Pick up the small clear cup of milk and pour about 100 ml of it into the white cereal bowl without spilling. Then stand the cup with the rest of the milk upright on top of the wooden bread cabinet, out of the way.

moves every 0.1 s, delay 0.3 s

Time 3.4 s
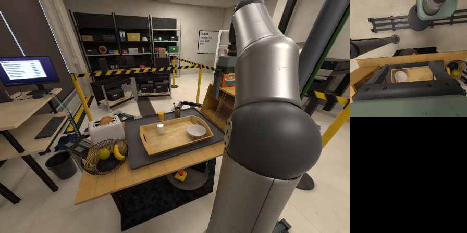C531 R544542361500600500407500464110e524527284

hold
B500496504
B500487514
B500475526
B499463539
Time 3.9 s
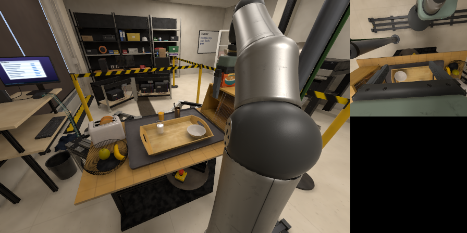C531 R544542361500600500407500464110e525527284

B498453549
B496446557
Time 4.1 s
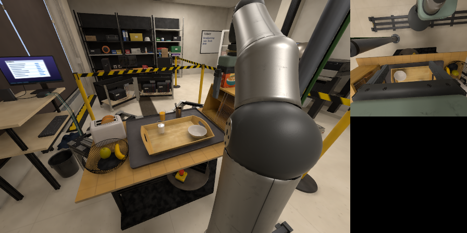C531 R544542361500600500407500464110e524527284

B493441562
B490439564
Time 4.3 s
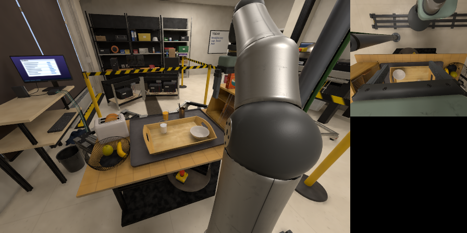C531 R544542361500600500407500464110e524527284

B487440563
B485445559
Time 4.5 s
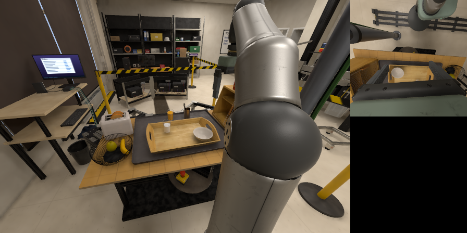C531 R544542361500600500407500464110e524527284

B484452553
B485462545
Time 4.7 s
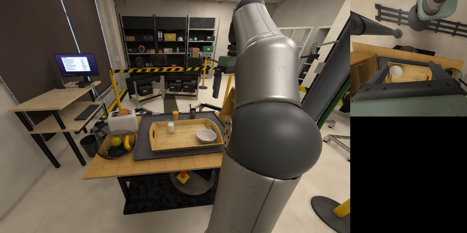C531 R544542361500600500407500464110e524527284

B488472534
B492482521
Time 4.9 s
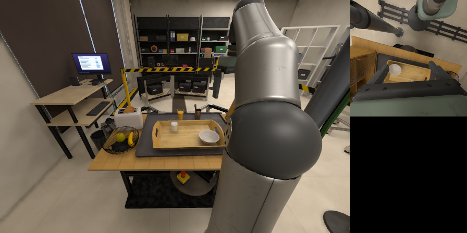C531 R544542361500600500407500464110e522527284

B497493508
hold
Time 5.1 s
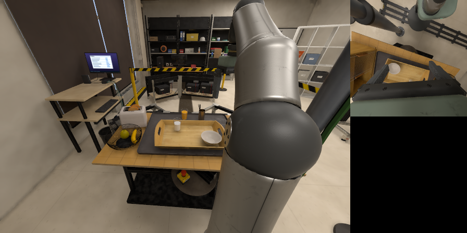C531 R544542361500600500407500464110e524527284

hold
hold
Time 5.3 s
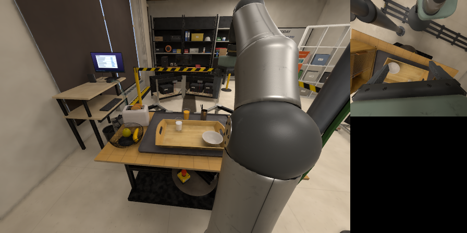C531 R544542361500600500407500464110e524527284

hold
hold
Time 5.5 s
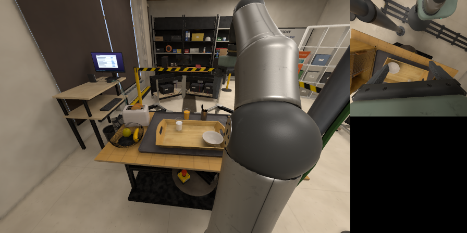C531 R544542361500600500407500464110e524527284

hold
R498503504
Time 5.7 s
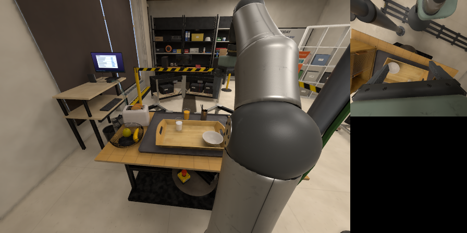C531 R544542361500600500407500464110e524527284

R496506510500498499500
R494511518500494495500
R492516524501491492500
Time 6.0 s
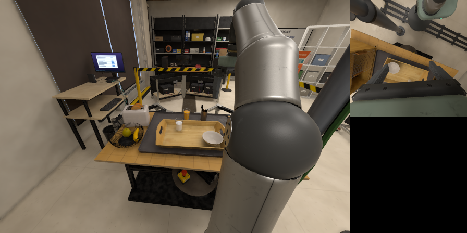C531 R544543361500600500407500464110e524527284

R490521529501487489500
R489525534501483486500
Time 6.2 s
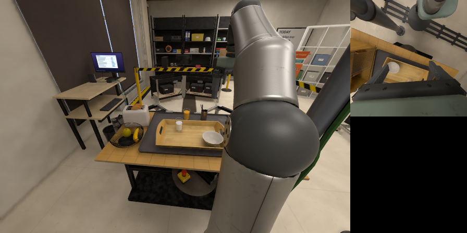C531 R543545365504600500408503460110e524528286

R487528537502481484500
R487529536502481484500
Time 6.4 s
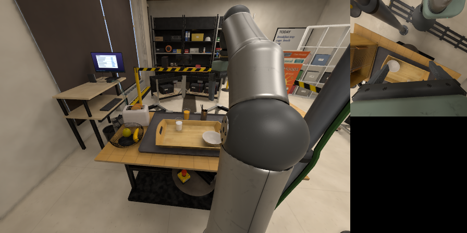C531 R541548370509600501411508455110e523528289

R487530536502481484500
R487531538502481483500
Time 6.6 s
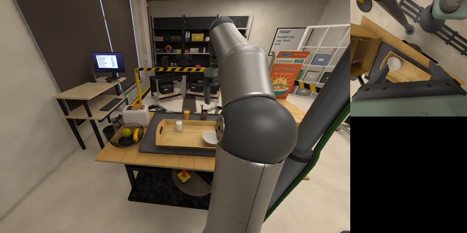C531 R538556380523597505423521440110e522529291

R486531536502481483500
R486532535502481484500
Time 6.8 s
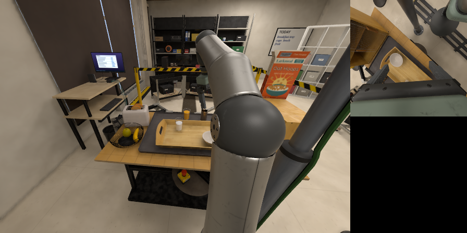C531 R536561386531595508432528432110e521529294

R487533535502480484500
R487534535502480484500
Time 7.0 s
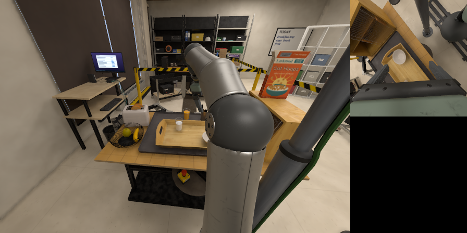C531 R533568394542590515447537424110e519530297

R486534534502481484500
R486534534502481484500
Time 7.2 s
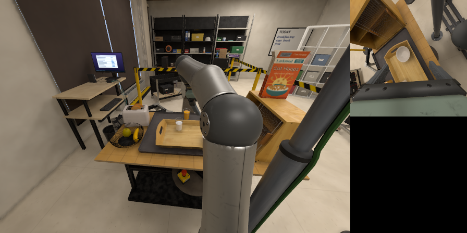C531 R529577404551582525469545416110e517532301

R486534534502481484500
R486535533502481484500
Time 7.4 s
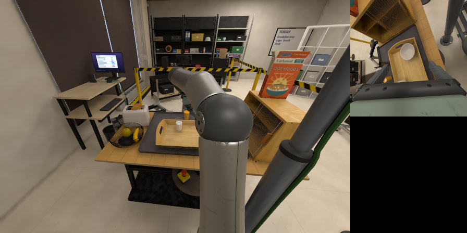C531 R526583410556577531483548414110e515533304

R486536533502481484500
R487536533501481484500
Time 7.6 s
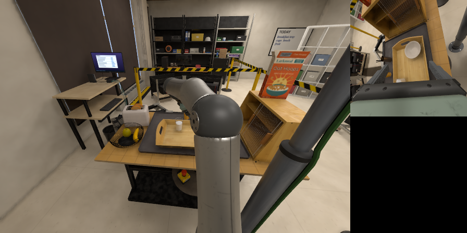C531 R523591417559569541501549413110e513535309

R487536533501481484500
R487536532502481484500e492517524
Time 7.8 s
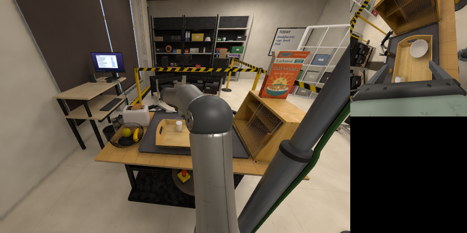C531 R519601426561559552525549416110e511538314

R487536531502480484500
R488536531502480484500
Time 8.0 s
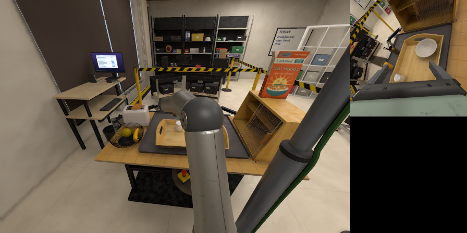C531 R517607432560554559538546420110e508542319

R487536530502481484500
R487537530502481484500
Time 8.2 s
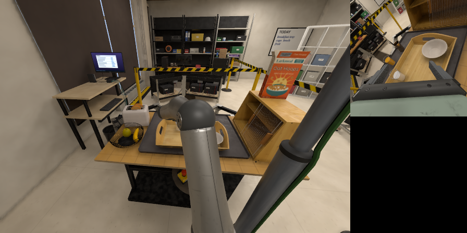C531 R513617441555544571559539430110e507546325

R487537530502481484500
R489538529502481484500
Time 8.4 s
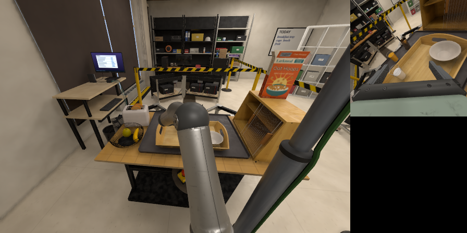C531 R510623446551538577570533437110e504551331

R491537529502481485500
R492536528502482486500
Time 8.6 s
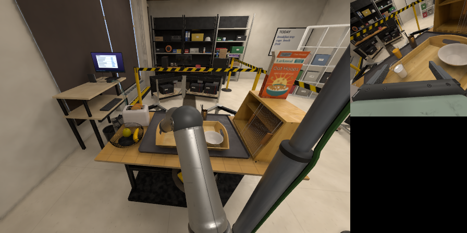C531 R507631453543532584582524449110e502557337

R495532526502486489500e507533524
R498528522501491493500
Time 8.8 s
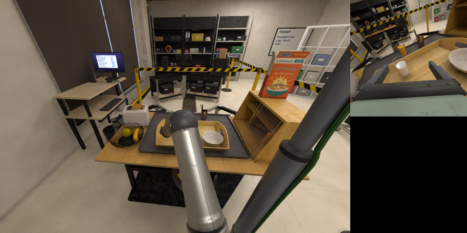C531 R504642460531525592593512465110e501565342

R501520515501496496500
R502512509
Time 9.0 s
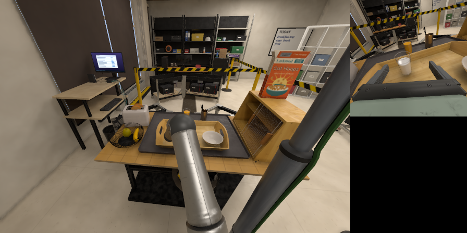C531 R502648465525522594596505474110e502572348

R502505505
hold
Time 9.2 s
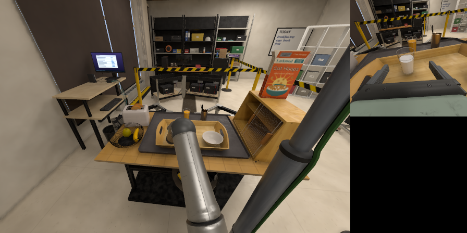C531 R502654469521521596598501479110e502578351

hold
hold
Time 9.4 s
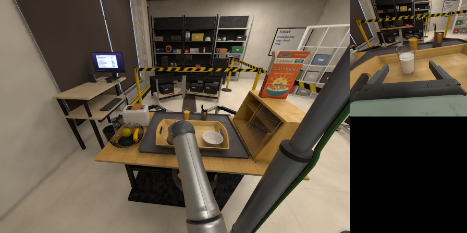C531 R502656471520520596598500479110e502579352

R500502502
R500504505
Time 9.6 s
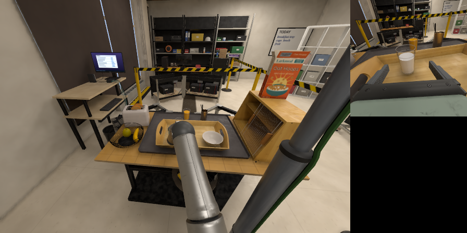C531 R502656471520520596598500479110e503579352

R500507509
R500508514500499500500
R501509522
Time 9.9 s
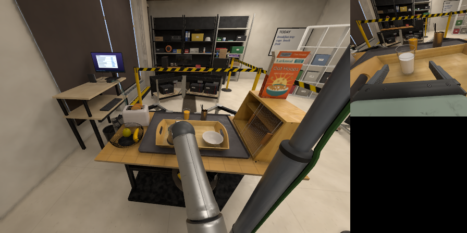C531 R502657472520520596598500479110e502581353

R503509527
R504508529500500501500
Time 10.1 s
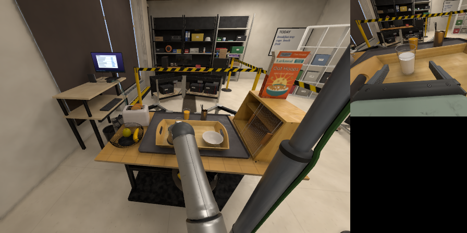C531 R502659475520520596598500480110e503584354

R505506528
R505503524
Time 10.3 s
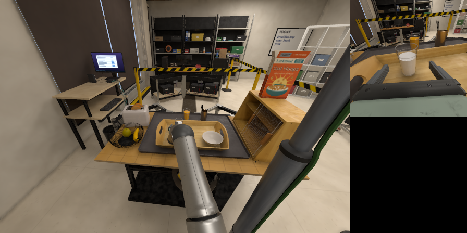C531 R503660480520520596598500480110e503590356

R504502519
R503500512
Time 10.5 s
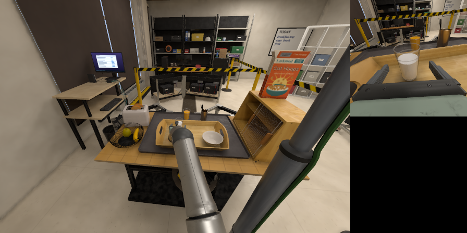C531 R504662488520520596598501480110e503597359

R502500506500500500460
R501500503500500500460
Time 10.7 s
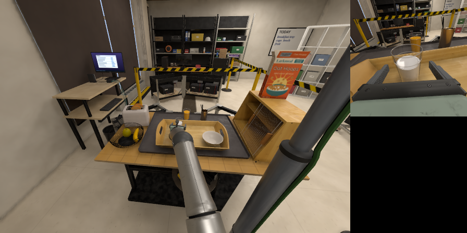C531 R505662491520520596598501480110e504602360

R500500502500500500460
R500499501500500500460
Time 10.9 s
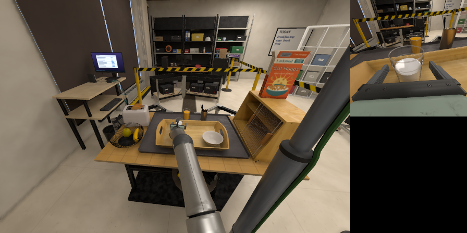C531 R505662493520520596598501480107e504603360

R500500500500500500460
R500500500500500500490
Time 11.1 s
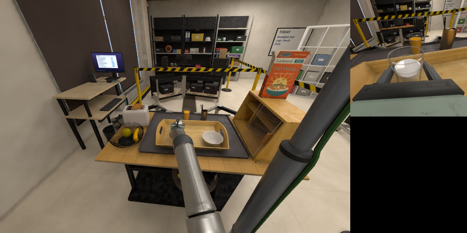C531 R505663494520521596598501480070e504604360

R500500500500500500490
R500500500500500500490
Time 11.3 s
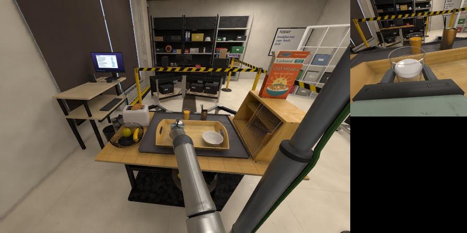C531 R506663494520521596598501480064e504604360

hold
hold
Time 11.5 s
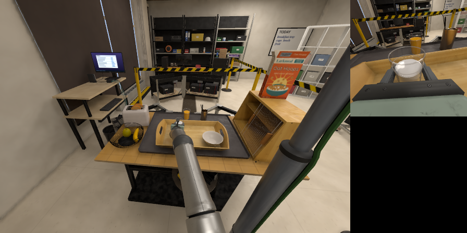C531 R506663494520521596598501480064e504604360

R500497500
R500492500
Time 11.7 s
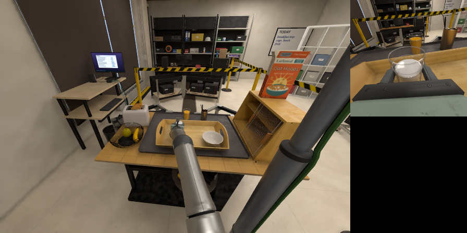C531 R505663494520521596598500480064e504604360

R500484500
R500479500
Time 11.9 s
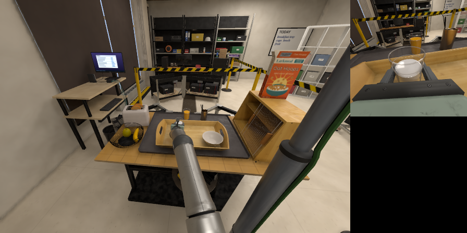C531 R505663494520521596598500480064e504604360

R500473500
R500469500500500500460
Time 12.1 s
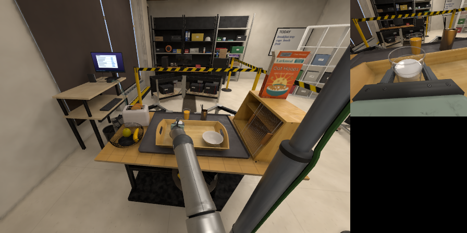C531 R506660494520521596598501480064e504601360

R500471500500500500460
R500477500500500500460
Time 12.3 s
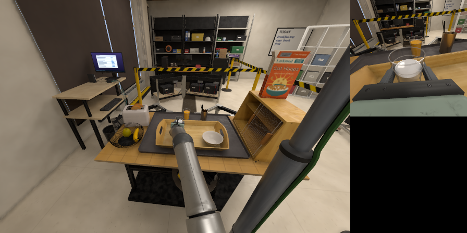C531 R505655494520521596598501480066e504597359

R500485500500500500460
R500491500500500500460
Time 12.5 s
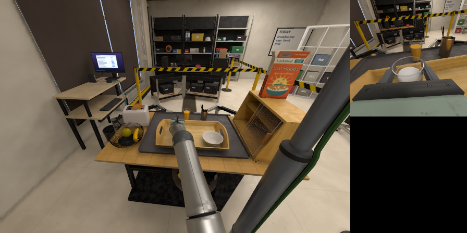C531 R505648494520521596598501480070e504593358

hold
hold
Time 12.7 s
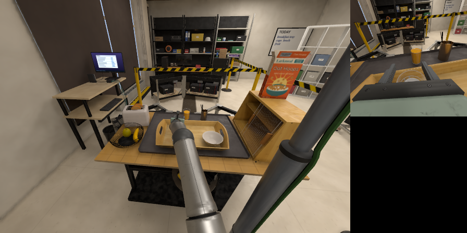C531 R505644494520521596598501480070e503591357

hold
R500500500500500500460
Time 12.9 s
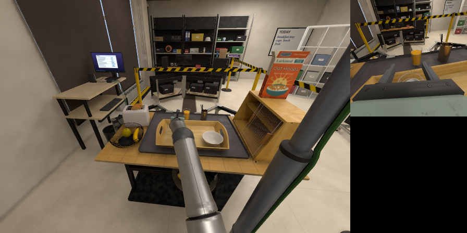C531 R505642494520521596598501480070e503590357

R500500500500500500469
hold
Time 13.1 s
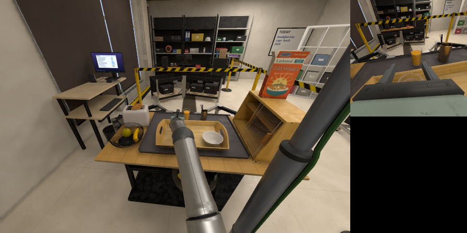C531 R505642494520521596598501480046e503590357

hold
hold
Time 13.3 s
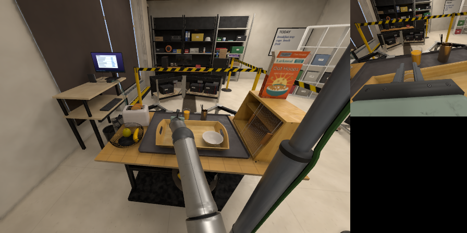C531 R505642494520521596598501480007e503590357

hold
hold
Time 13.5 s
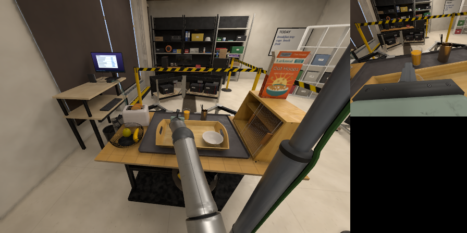C531 R505642494520521596598501480000e503590357

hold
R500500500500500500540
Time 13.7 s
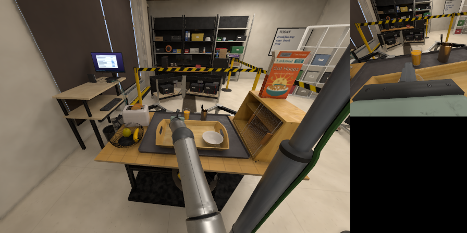C531 R505642494520521596598501480000e503590357

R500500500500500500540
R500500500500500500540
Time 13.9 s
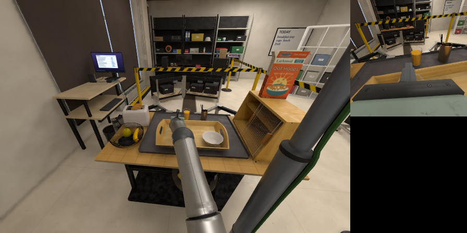C531 R505642494520521596598501480000e503590357

R500500500500500500540
R500500500500500500540
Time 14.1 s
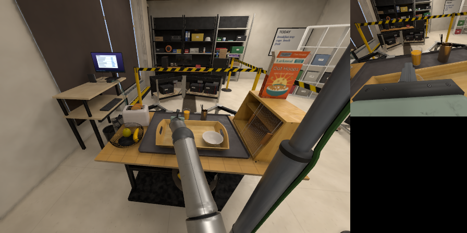C531 R505642494520521596598501480027e503590357

R500500500500500500530
hold
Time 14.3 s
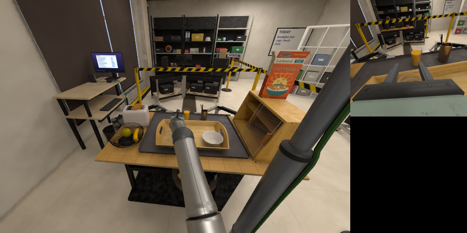C531 R505642494520521596598501480067e503590357

hold
hold
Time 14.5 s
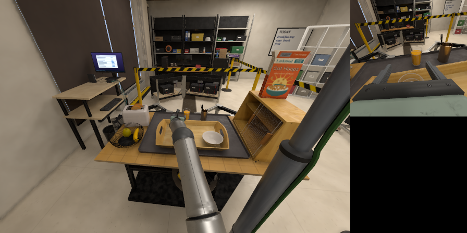C531 R505642494520521596598501480110e503590357

hold
R500500498
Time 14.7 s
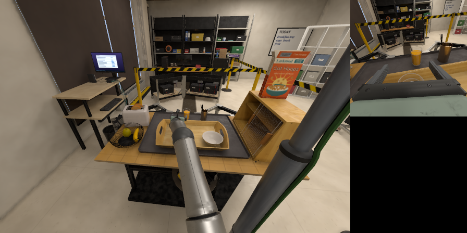C531 R505642494520521596598501480110e503590357

R500501495
R500506494
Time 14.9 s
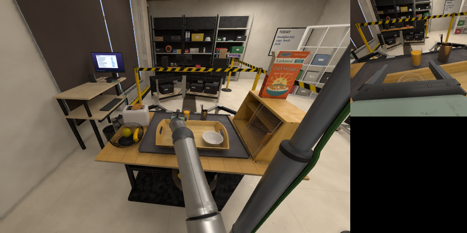C531 R505642494520521596598501480110e503590357

R501512494
R501519496
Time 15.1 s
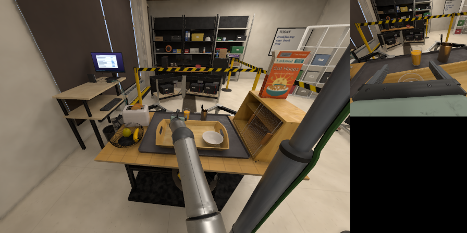C531 R505642493520521596598501480110e503589356

R500525498e503514505
R500528499e503517506
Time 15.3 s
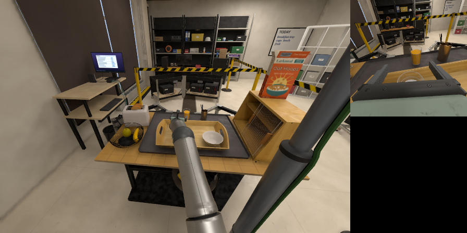C531 R505644492520521596598501480110e504589356

R500526500e501517506
R499521500e500516505
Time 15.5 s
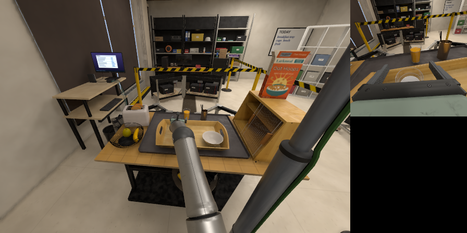C531 R505649491520521596598501480110e504592357

R500518500e500513503
R500512500e500509502
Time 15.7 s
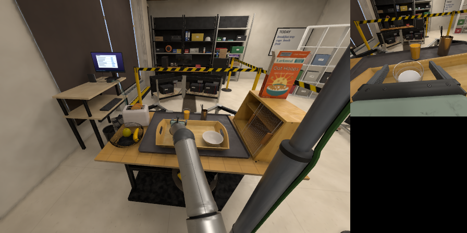C531 R506655491520521596598501480110e504596359

R500505500500500499460e500504502
R500504499500500499460
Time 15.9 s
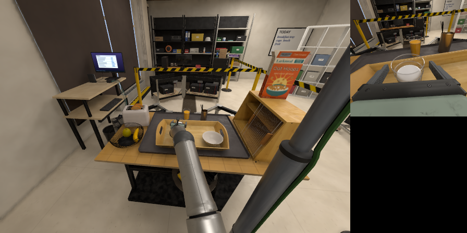C531 R506659491520521596598501480110e504599359

R500502500500500500460
R500501500500500500460
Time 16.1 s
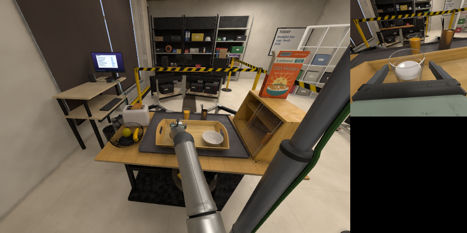C531 R506661491520521596598501480110e504600360

R500500500500500500460
R500500500500500500490
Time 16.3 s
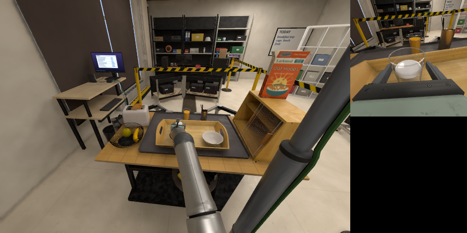C531 R505662491520520596598500480069e504600360

R500500500500500500490
R500500500500500500490
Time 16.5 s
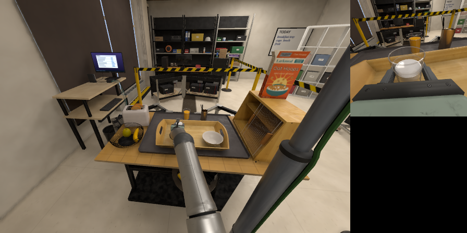C531 R506662491520520596598500480063e504600360

hold
hold
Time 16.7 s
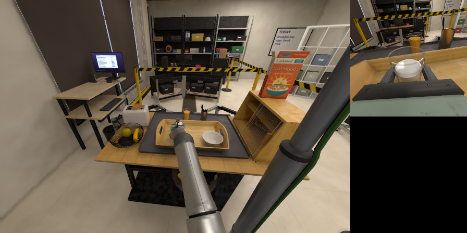C531 R506663491520521596598500480064e504600360

R500497500
R500492500
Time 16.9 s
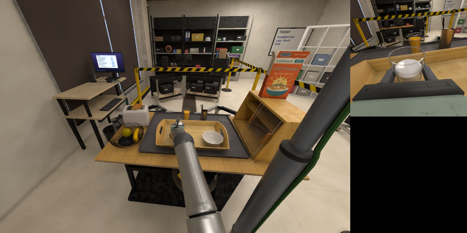C531 R505663491520521596598500480064e504600360

R500484500
R499479500
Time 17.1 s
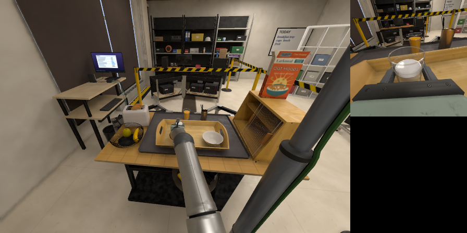C531 R506663491520521596598500480064e504600360

R499472500
R499468500
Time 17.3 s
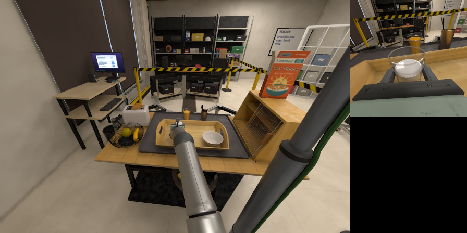C531 R506660491520521596598500480064e504598359

R500471500
R500477500
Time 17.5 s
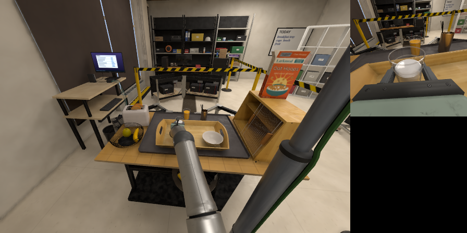C531 R505655491520521596598500480064e504594358

R501484500
R501490500
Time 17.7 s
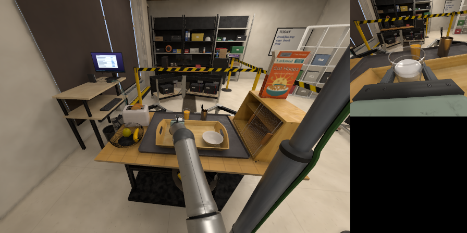C531 R505648491520521596598500480064e504590357

R500496500
hold
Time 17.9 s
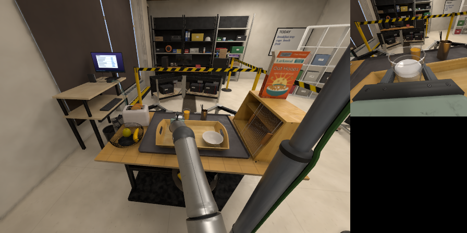C531 R505644491520521596598500480064e504587356

hold
hold
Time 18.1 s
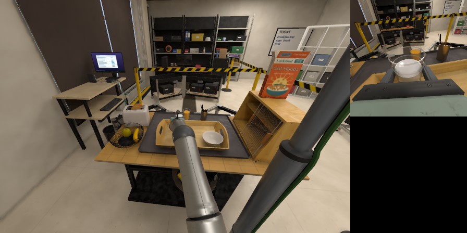C531 R505642491520521596598500480064e504587355

R503500497
R507499493
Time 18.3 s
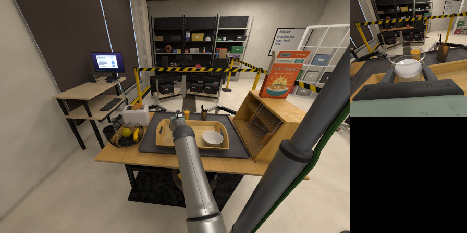C531 R505642491520521596598500480064e504587355

R515498488501502500500
R521498483500504500500
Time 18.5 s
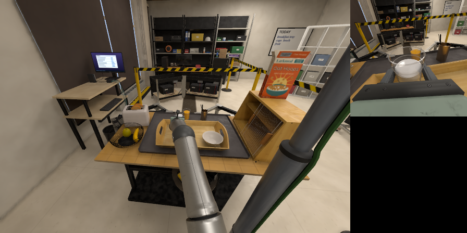C531 R505642491520521596598500480064e504586355

R528499476500507500500
R535499469500510500500
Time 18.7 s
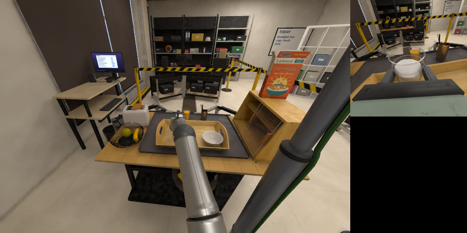C531 R508642489520520596598500479064e505583354

R540499466500511500500
R542499464500513500500
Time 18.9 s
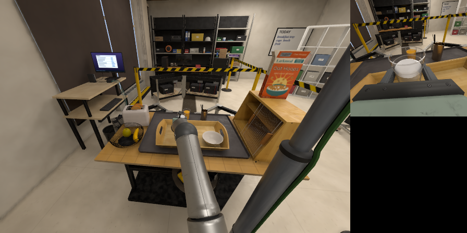C531 R513642484524520595597500476064e507579352

R543500463498514502500e508479488
R541500463496515504500e510479487
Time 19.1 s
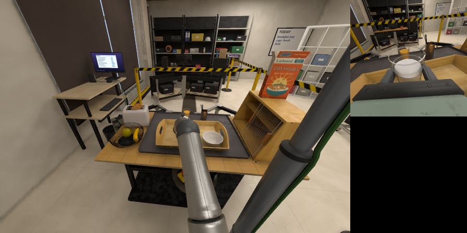C531 R521642477531520593595500468064e508573350

R539501465495515507500
R534503468494514510500
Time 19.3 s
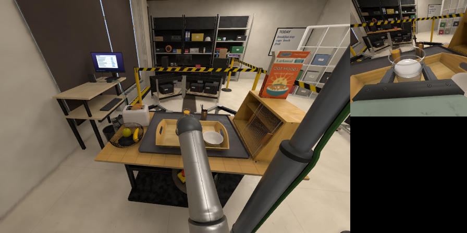C531 R530642469540521589591501459064e510569347

R530503472493513512500
R526503475493512513500
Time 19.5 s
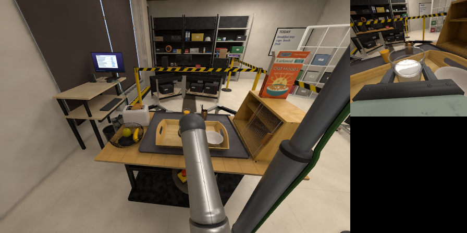C531 R539641461549525584586503449064e512564344

R522503478493509513500
R518504481494506513500
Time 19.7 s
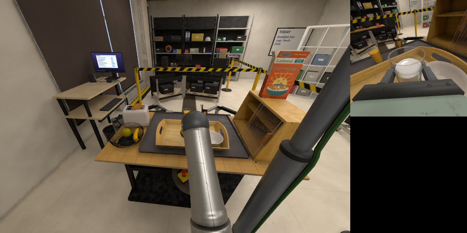C531 R547642454555533577580507440064e514560341

R513503485495503512500
R509502489496501510500
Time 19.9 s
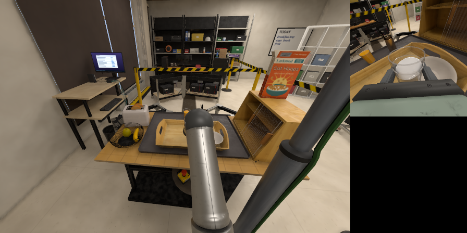C531 R552643448557543570574511433064e516557338

R507501492498500507500
R504500496499500504500
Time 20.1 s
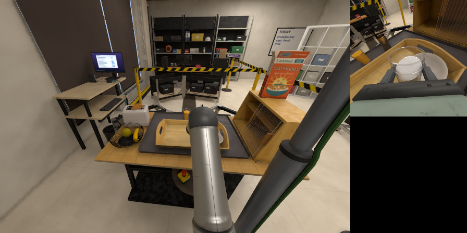C531 R556644445555551566570516430064e519554336

hold
hold
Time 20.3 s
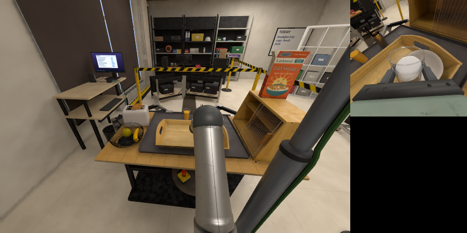C531 R557644442551556565568519429064e521553334

hold
hold
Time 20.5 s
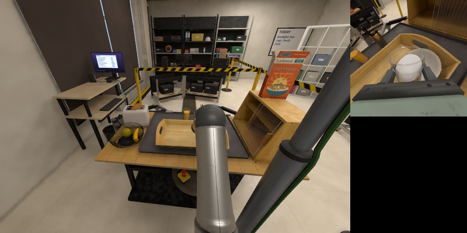C531 R558644442550558564568520429064e522553334

hold
hold
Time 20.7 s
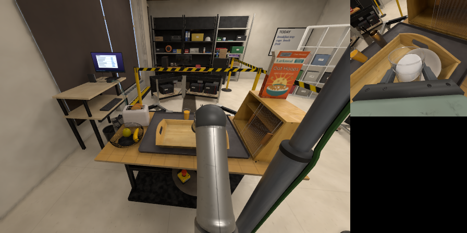C531 R558644442550558564568520429064e522553334

hold
R500500499499500501500
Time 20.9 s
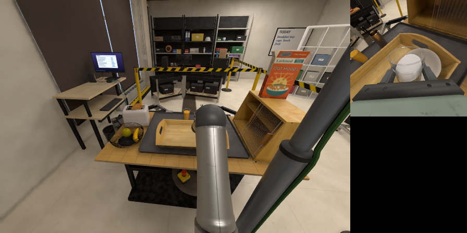C531 R558644442550558564568520429064e522553334

R499501499498500503500
R497502499498500505500
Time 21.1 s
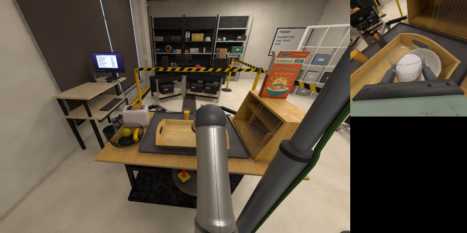C531 R558644442550558564568520429064e522553334

R495504498497500507500
R493506497496500510500
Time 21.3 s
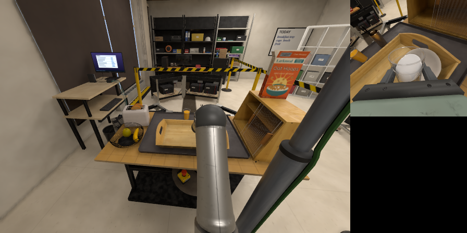C531 R558645442549559564568520429064e522553334

R492508497495500513500
R492508498494500513500
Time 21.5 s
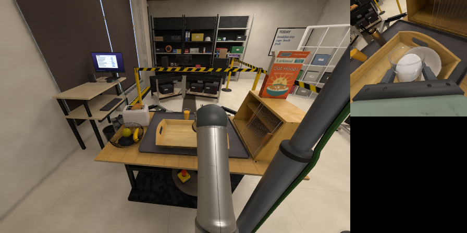C531 R557646441546564562566522429064e524552334

R493507499495500512500
R496506499496500510500
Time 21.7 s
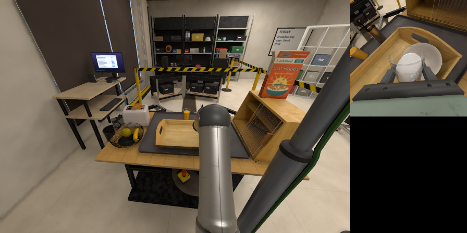C531 R555648440539570559564526427064e528552333

R498504499497500507500
R499503499498500505500
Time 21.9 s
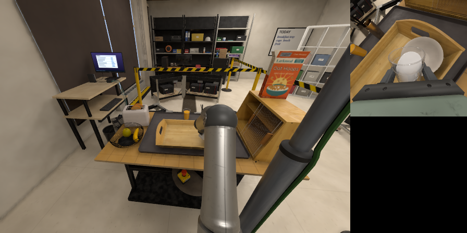C531 R554649440534575557562527427064e533553333

R499502499499500505500
R500502500498500505500
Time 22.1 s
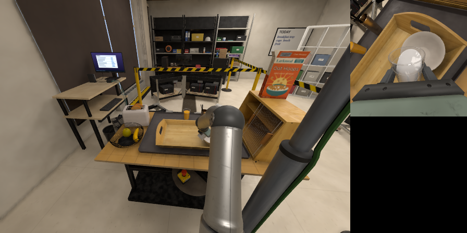C531 R553650440529578555560530426064e537554333

R499502500498499505500
R499503499498500505500
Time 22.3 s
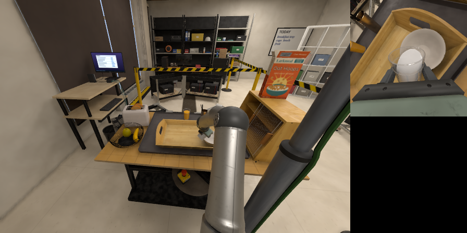C531 R553651440526580554559531425064e540554333

R499503499499500504500
R499502500499500504500
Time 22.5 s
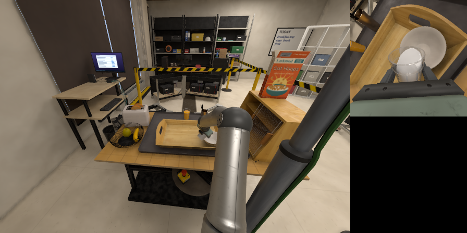C531 R553651440523582553558532425064e543555333

R499501500498500505500
R500501500498500505500
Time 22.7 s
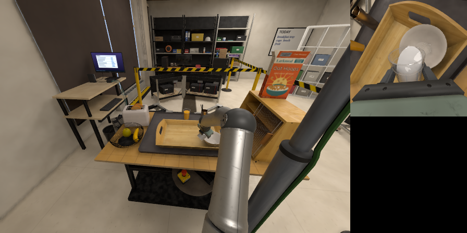C531 R552652440520583551556533424064e545556333

R500502499498500505500
R499501499498500504500
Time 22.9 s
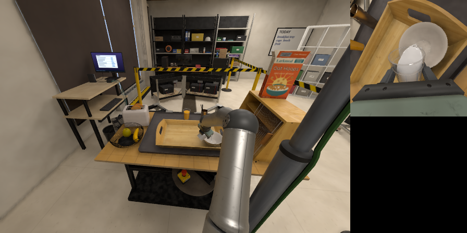C531 R552653440516585550555534424064e548557333

R499500500499500504500
R499501500499500505500
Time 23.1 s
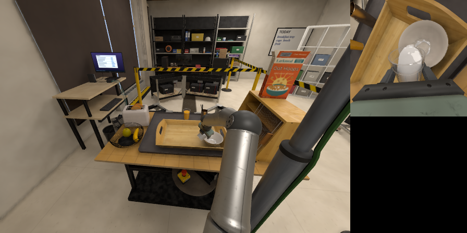C531 R552653440513586549554535423064e550558332

R500501500498500505500
R500501500498500505500
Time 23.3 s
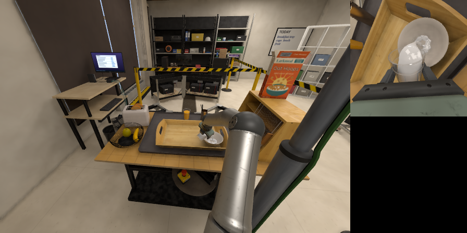C531 R552653440512587548553536423064e552559332

R500500500498500504500
R500500499498500504500
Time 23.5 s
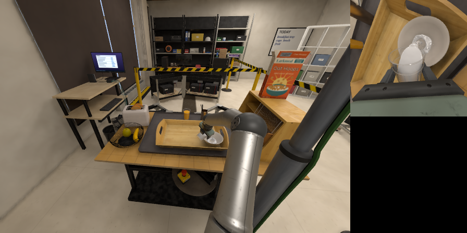C531 R552654440508588547551537423064e555560332

R499500500498500505500
R500500500499500505500
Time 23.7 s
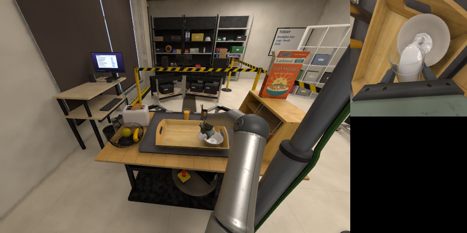C531 R552654440504589545550537422063e557561332

R500500500499500505500
R500500499498500504500
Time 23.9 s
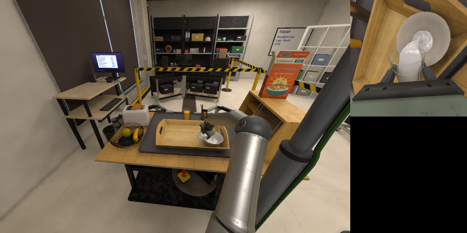C531 R552654440501590544549538421063e559563332

R500499500498499504500
R500499500499500504500
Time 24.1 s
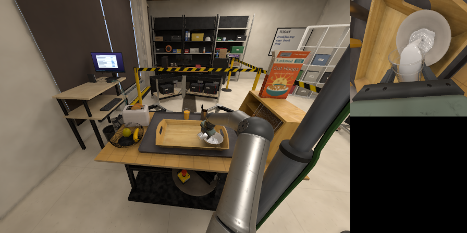C531 R552654440499590544548539421063e561564332

R500500500499500503500
hold
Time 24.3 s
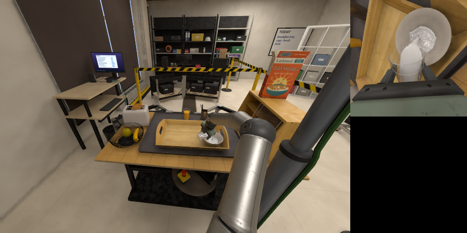C531 R552654440496591542547539421063e563565332

R500500500
hold
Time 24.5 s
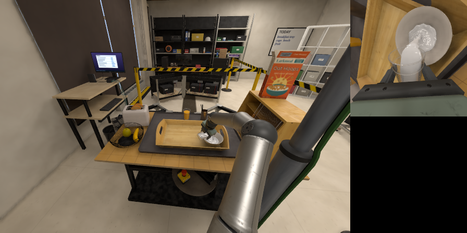C531 R552654440493591541545540420063e564566332

hold
hold
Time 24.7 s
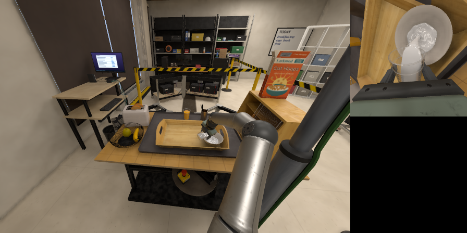C531 R552654440492591541545540420063e564566332

R500500500501501499500
R500500499502501497500
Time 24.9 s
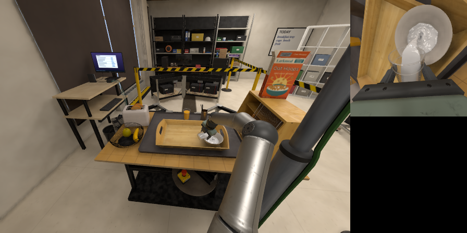C531 R552654440493591541545540420063e564566332

R500499499503500493500
R500498500504500490500
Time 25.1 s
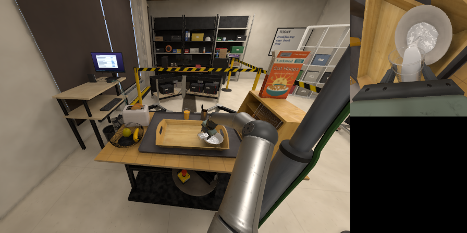C531 R552654440493591541545540420063e563566332

R501494500505500486500
R502491500506500484500
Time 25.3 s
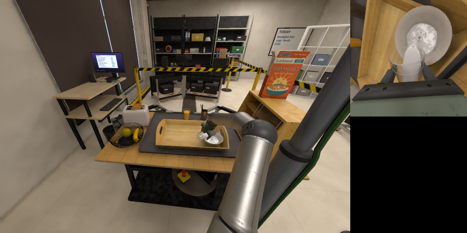C531 R552654439496590543546540421063e561564332

R502487501507500483500
R503486501507501482500
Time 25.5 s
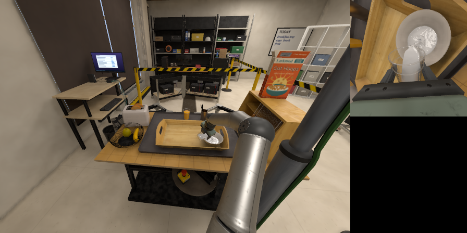C531 R552654440504589546550538422063e555560332

R503485501506501482500
R503484501506500482500
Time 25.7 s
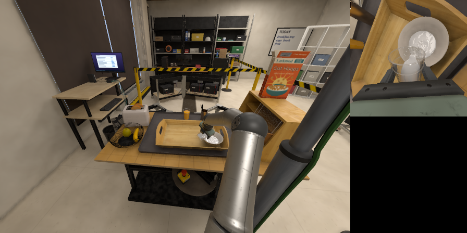C531 R552652440515585551555536424063e546555332

R505483501507500482500e461492499
R505481501507500482500
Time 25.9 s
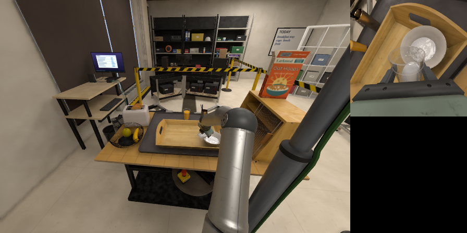C531 R553648440527579555559532426063e536552332

R506481502507501483500
R506480502507501483500
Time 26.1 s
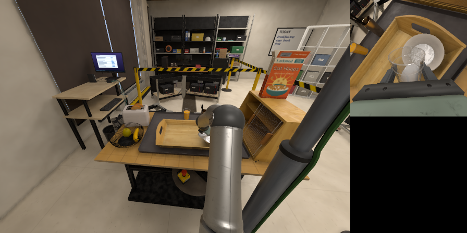C531 R554645440537572559563527427063e527550331

R507480502507500482500
R508480503507500482500
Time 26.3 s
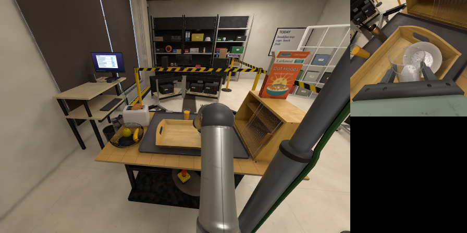C531 R555641441546564562567522429063e521550331

R509477503507500482500
R511473502507500483500
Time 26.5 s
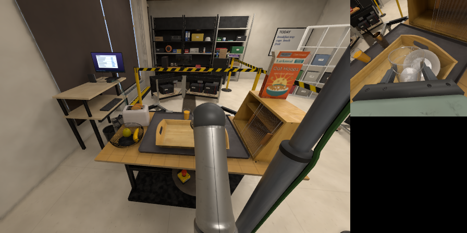C531 R557636441554554565569517429063e517550331

R514467500506501484500
R519460499505502486500
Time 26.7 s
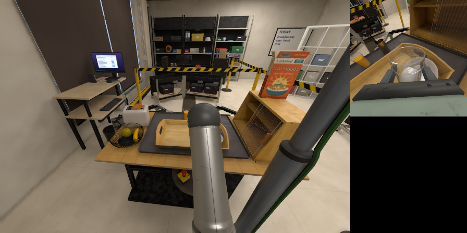C531 R559630442562539568571509430063e514550331

R523455498503503492500
R526453495501505497500
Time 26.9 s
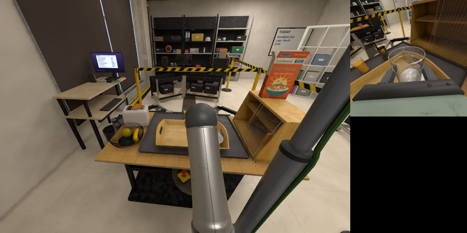C531 R561625442565530570572505431063e513550331

R530455493501507499500
R534458493501508500500
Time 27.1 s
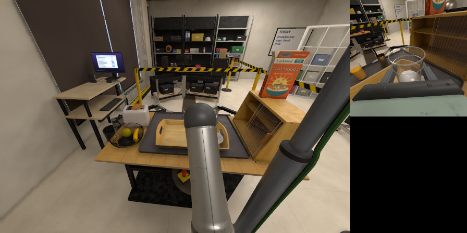C531 R566616442569522569571501429063e514548328

R539461492500508500500
R542464491500507500500
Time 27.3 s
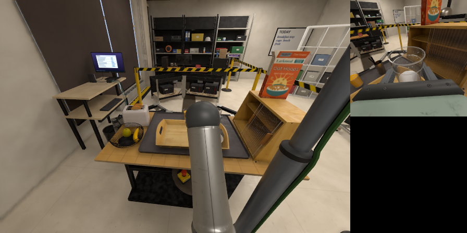C531 R572605441572520566568500426063e515545325

R544468491500507500500
R546472491500507500500
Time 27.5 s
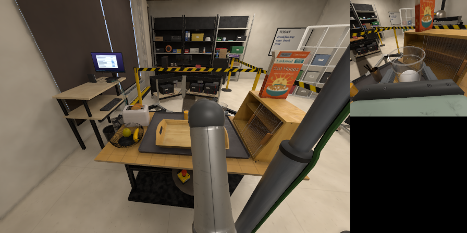C531 R580596439576520562563501422063e518544323

R548475491500506500500
R549477491500506500500
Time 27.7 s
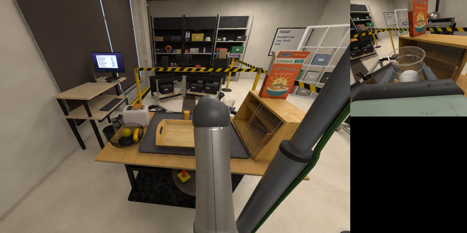C531 R592587436580521556557500418063e520543322

R550481491500507500500e522506505
R551484491500507500500
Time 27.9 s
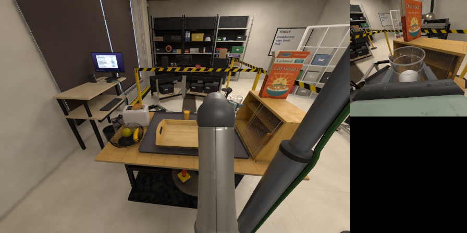C531 R603581434583521552553501415063e524543322

R553487490501506499500
R553490490501506499500
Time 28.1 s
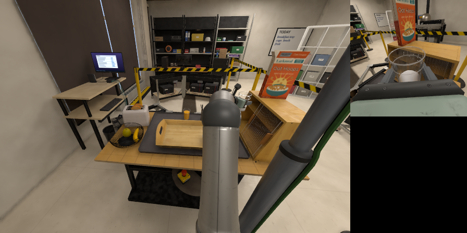C531 R614577432585521548549500413063e529544323

R553492490500506500500
R553495490500506500500
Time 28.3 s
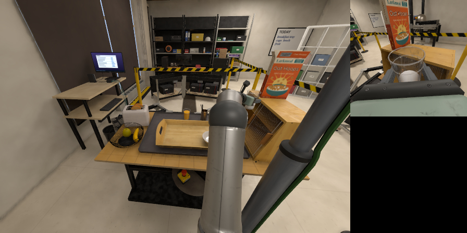C531 R623574431587521544545501411063e534546325

R553498490500505500500
R553501491500503500500
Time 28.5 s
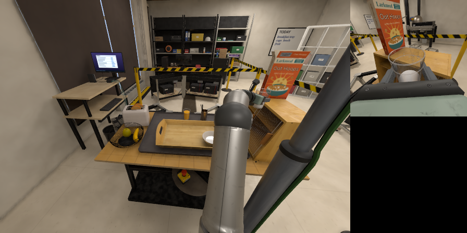C531 R635573428589520540541501409063e540549328

R553505490
R550509491
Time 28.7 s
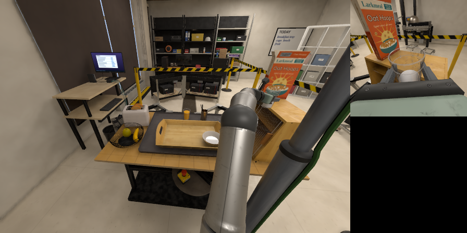C531 R647572426591521536537501407063e546554330

R541512493500500499500
R531513495
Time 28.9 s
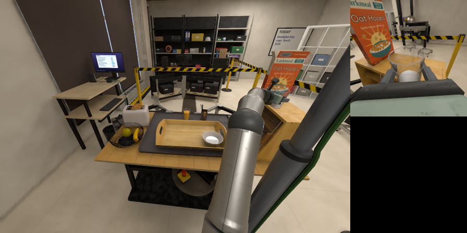C531 R659572424592521534535501406063e554558331

R520510497
R512508497
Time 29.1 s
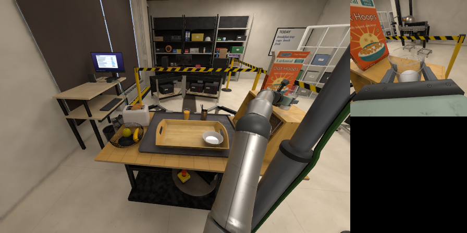C531 R670575422592521534535501406063e560563332

hold
R501501500
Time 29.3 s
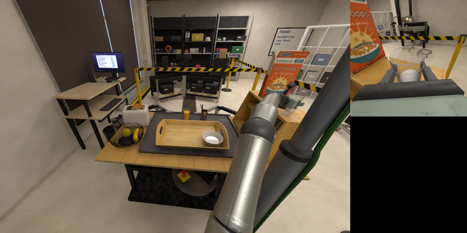C531 R676578421592520534535500406063e564566332

hold
hold
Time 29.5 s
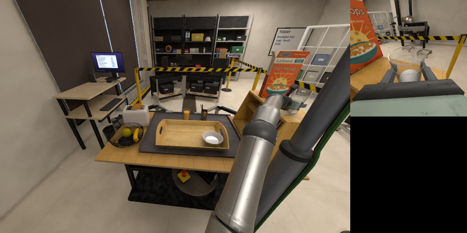C531 R678579420592520534535500406063e564567332

R500500500
R500502500
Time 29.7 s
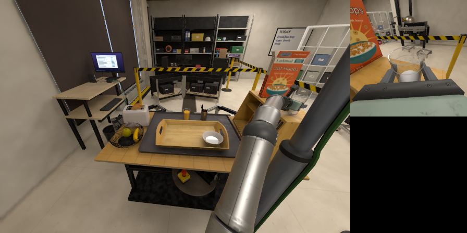C531 R678579421592520534535500406063e565567333

R500505500
R499506500
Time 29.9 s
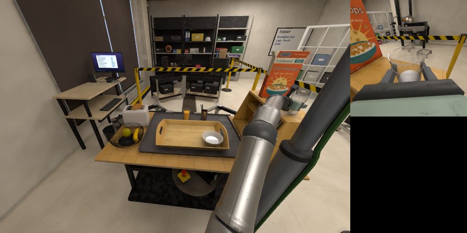C531 R678579421592520534535500406063e565567333

R500505499
R500505499
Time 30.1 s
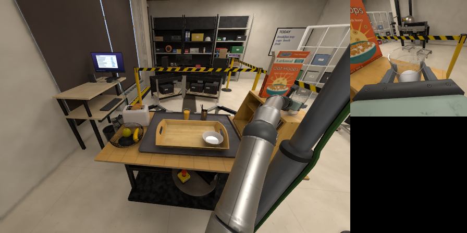C531 R678580421592520534535500406063e564567333

R500505499
R500500500
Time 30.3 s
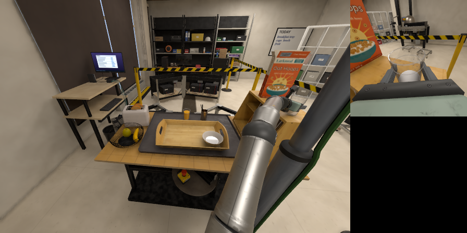C531 R678581421592520534535500406063e564567333

hold
hold
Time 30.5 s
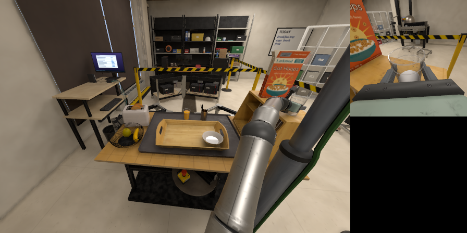C531 R678582420592520534535501406063e564567333

hold
hold
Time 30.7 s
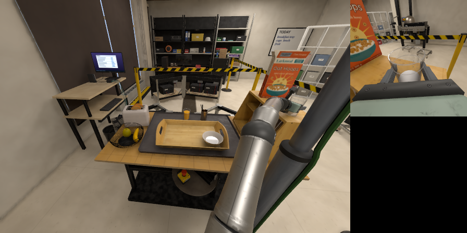C531 R678582421592520534535500406063e564567333

hold
R499500499500500500540
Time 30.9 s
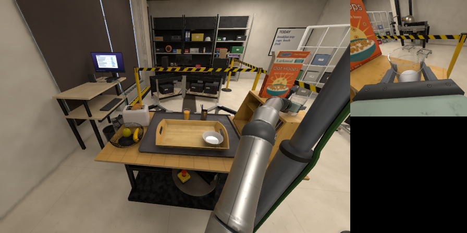C531 R678582420592520534535500406063e564567333

R499500499500500500540
R498500500500500500538
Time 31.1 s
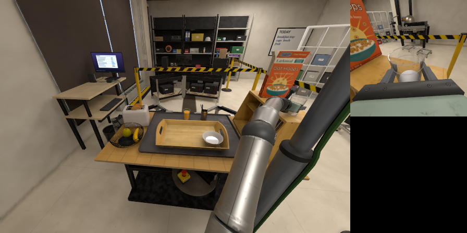C531 R678582420592520534535500406063e564567333

R498500500
R496499499
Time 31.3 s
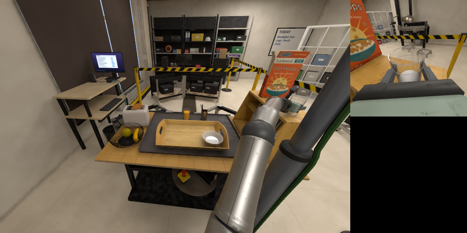C531 R678582420592520534535500406087e563567333

R493498497
R486497496
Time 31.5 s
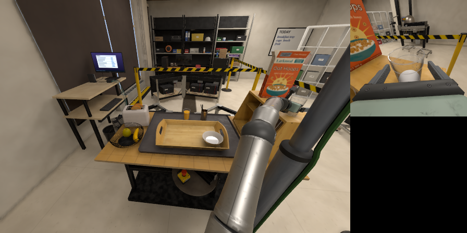C531 R678582420592520534535500406110e563566333

R480495493
R474492490
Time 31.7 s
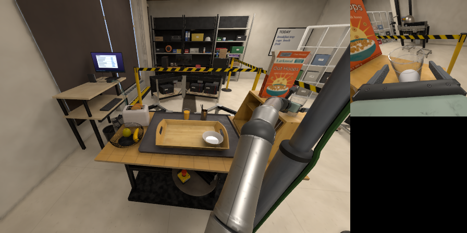C531 R677582420592520534535500406110e561565333

R469490488
R467488487
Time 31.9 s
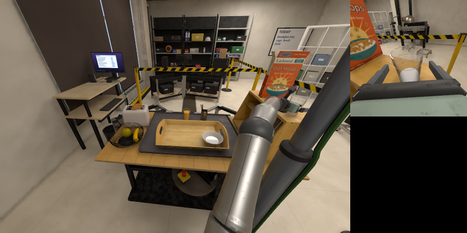C531 R672581418592520534535500406110e557560332

R468487488
R473488490
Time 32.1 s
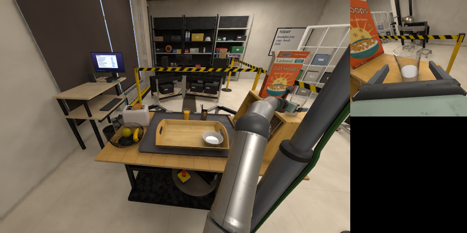C531 R665578416592520534535501406110e550555329

R478490492
R486493495
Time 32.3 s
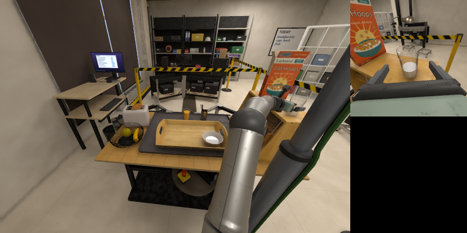C531 R659576413592520534535500406110e544549326

R492496497
R497499499
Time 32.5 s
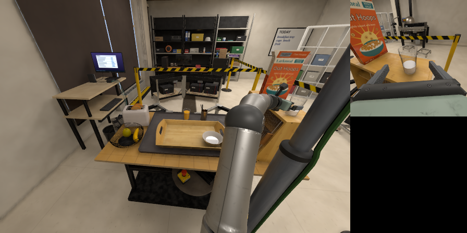C531 R653574412592520534535500406110e540546323

hold
hold
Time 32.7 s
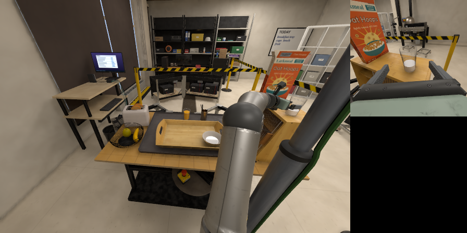C531 R651572410592520534535500406110e539545322

hold
hold
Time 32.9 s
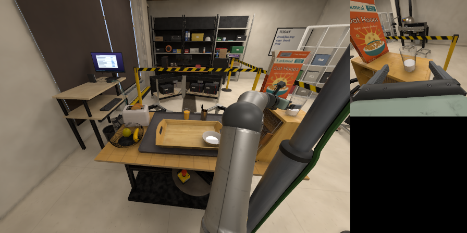C531 R650572410592520534535500406110e539545322

hold
hold
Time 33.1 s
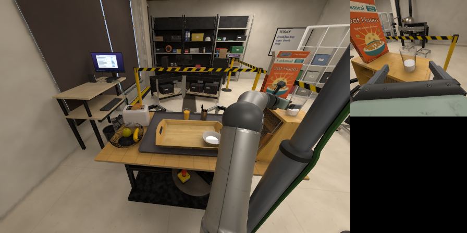C531 R650572410592520534535500406110e539545322

hold
hold
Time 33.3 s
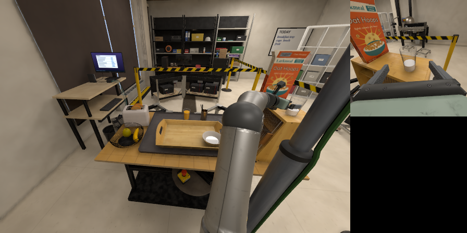C531 R650572410592520534535500406110e539545322

hold
hold
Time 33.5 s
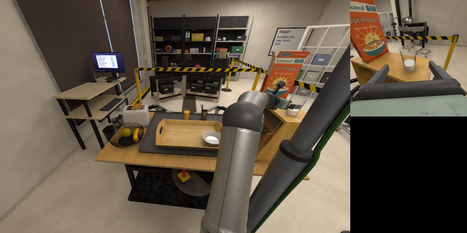C531 R650572410592520534535500406110e539545322

hold
hold
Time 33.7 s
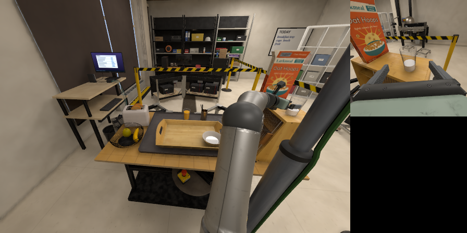C531 R650572410592520534535500406110e539545322

hold
hold
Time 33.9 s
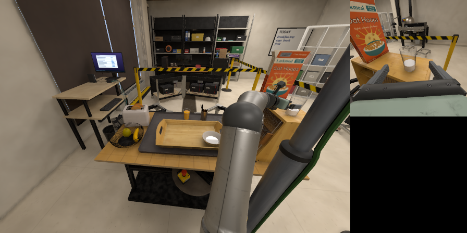C531 R650572410592520534535500406110e539545322

hold
hold
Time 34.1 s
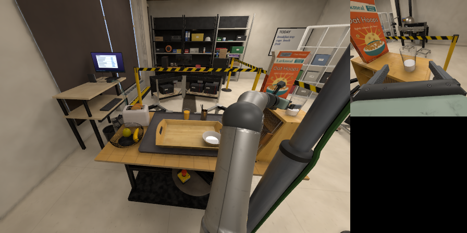C531 R650572410592520534535500406110e539545322

hold
hold
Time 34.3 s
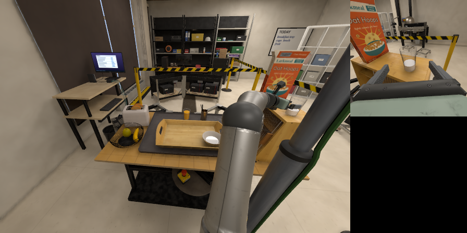C531 R650572410592520534535500406110e539545322

done
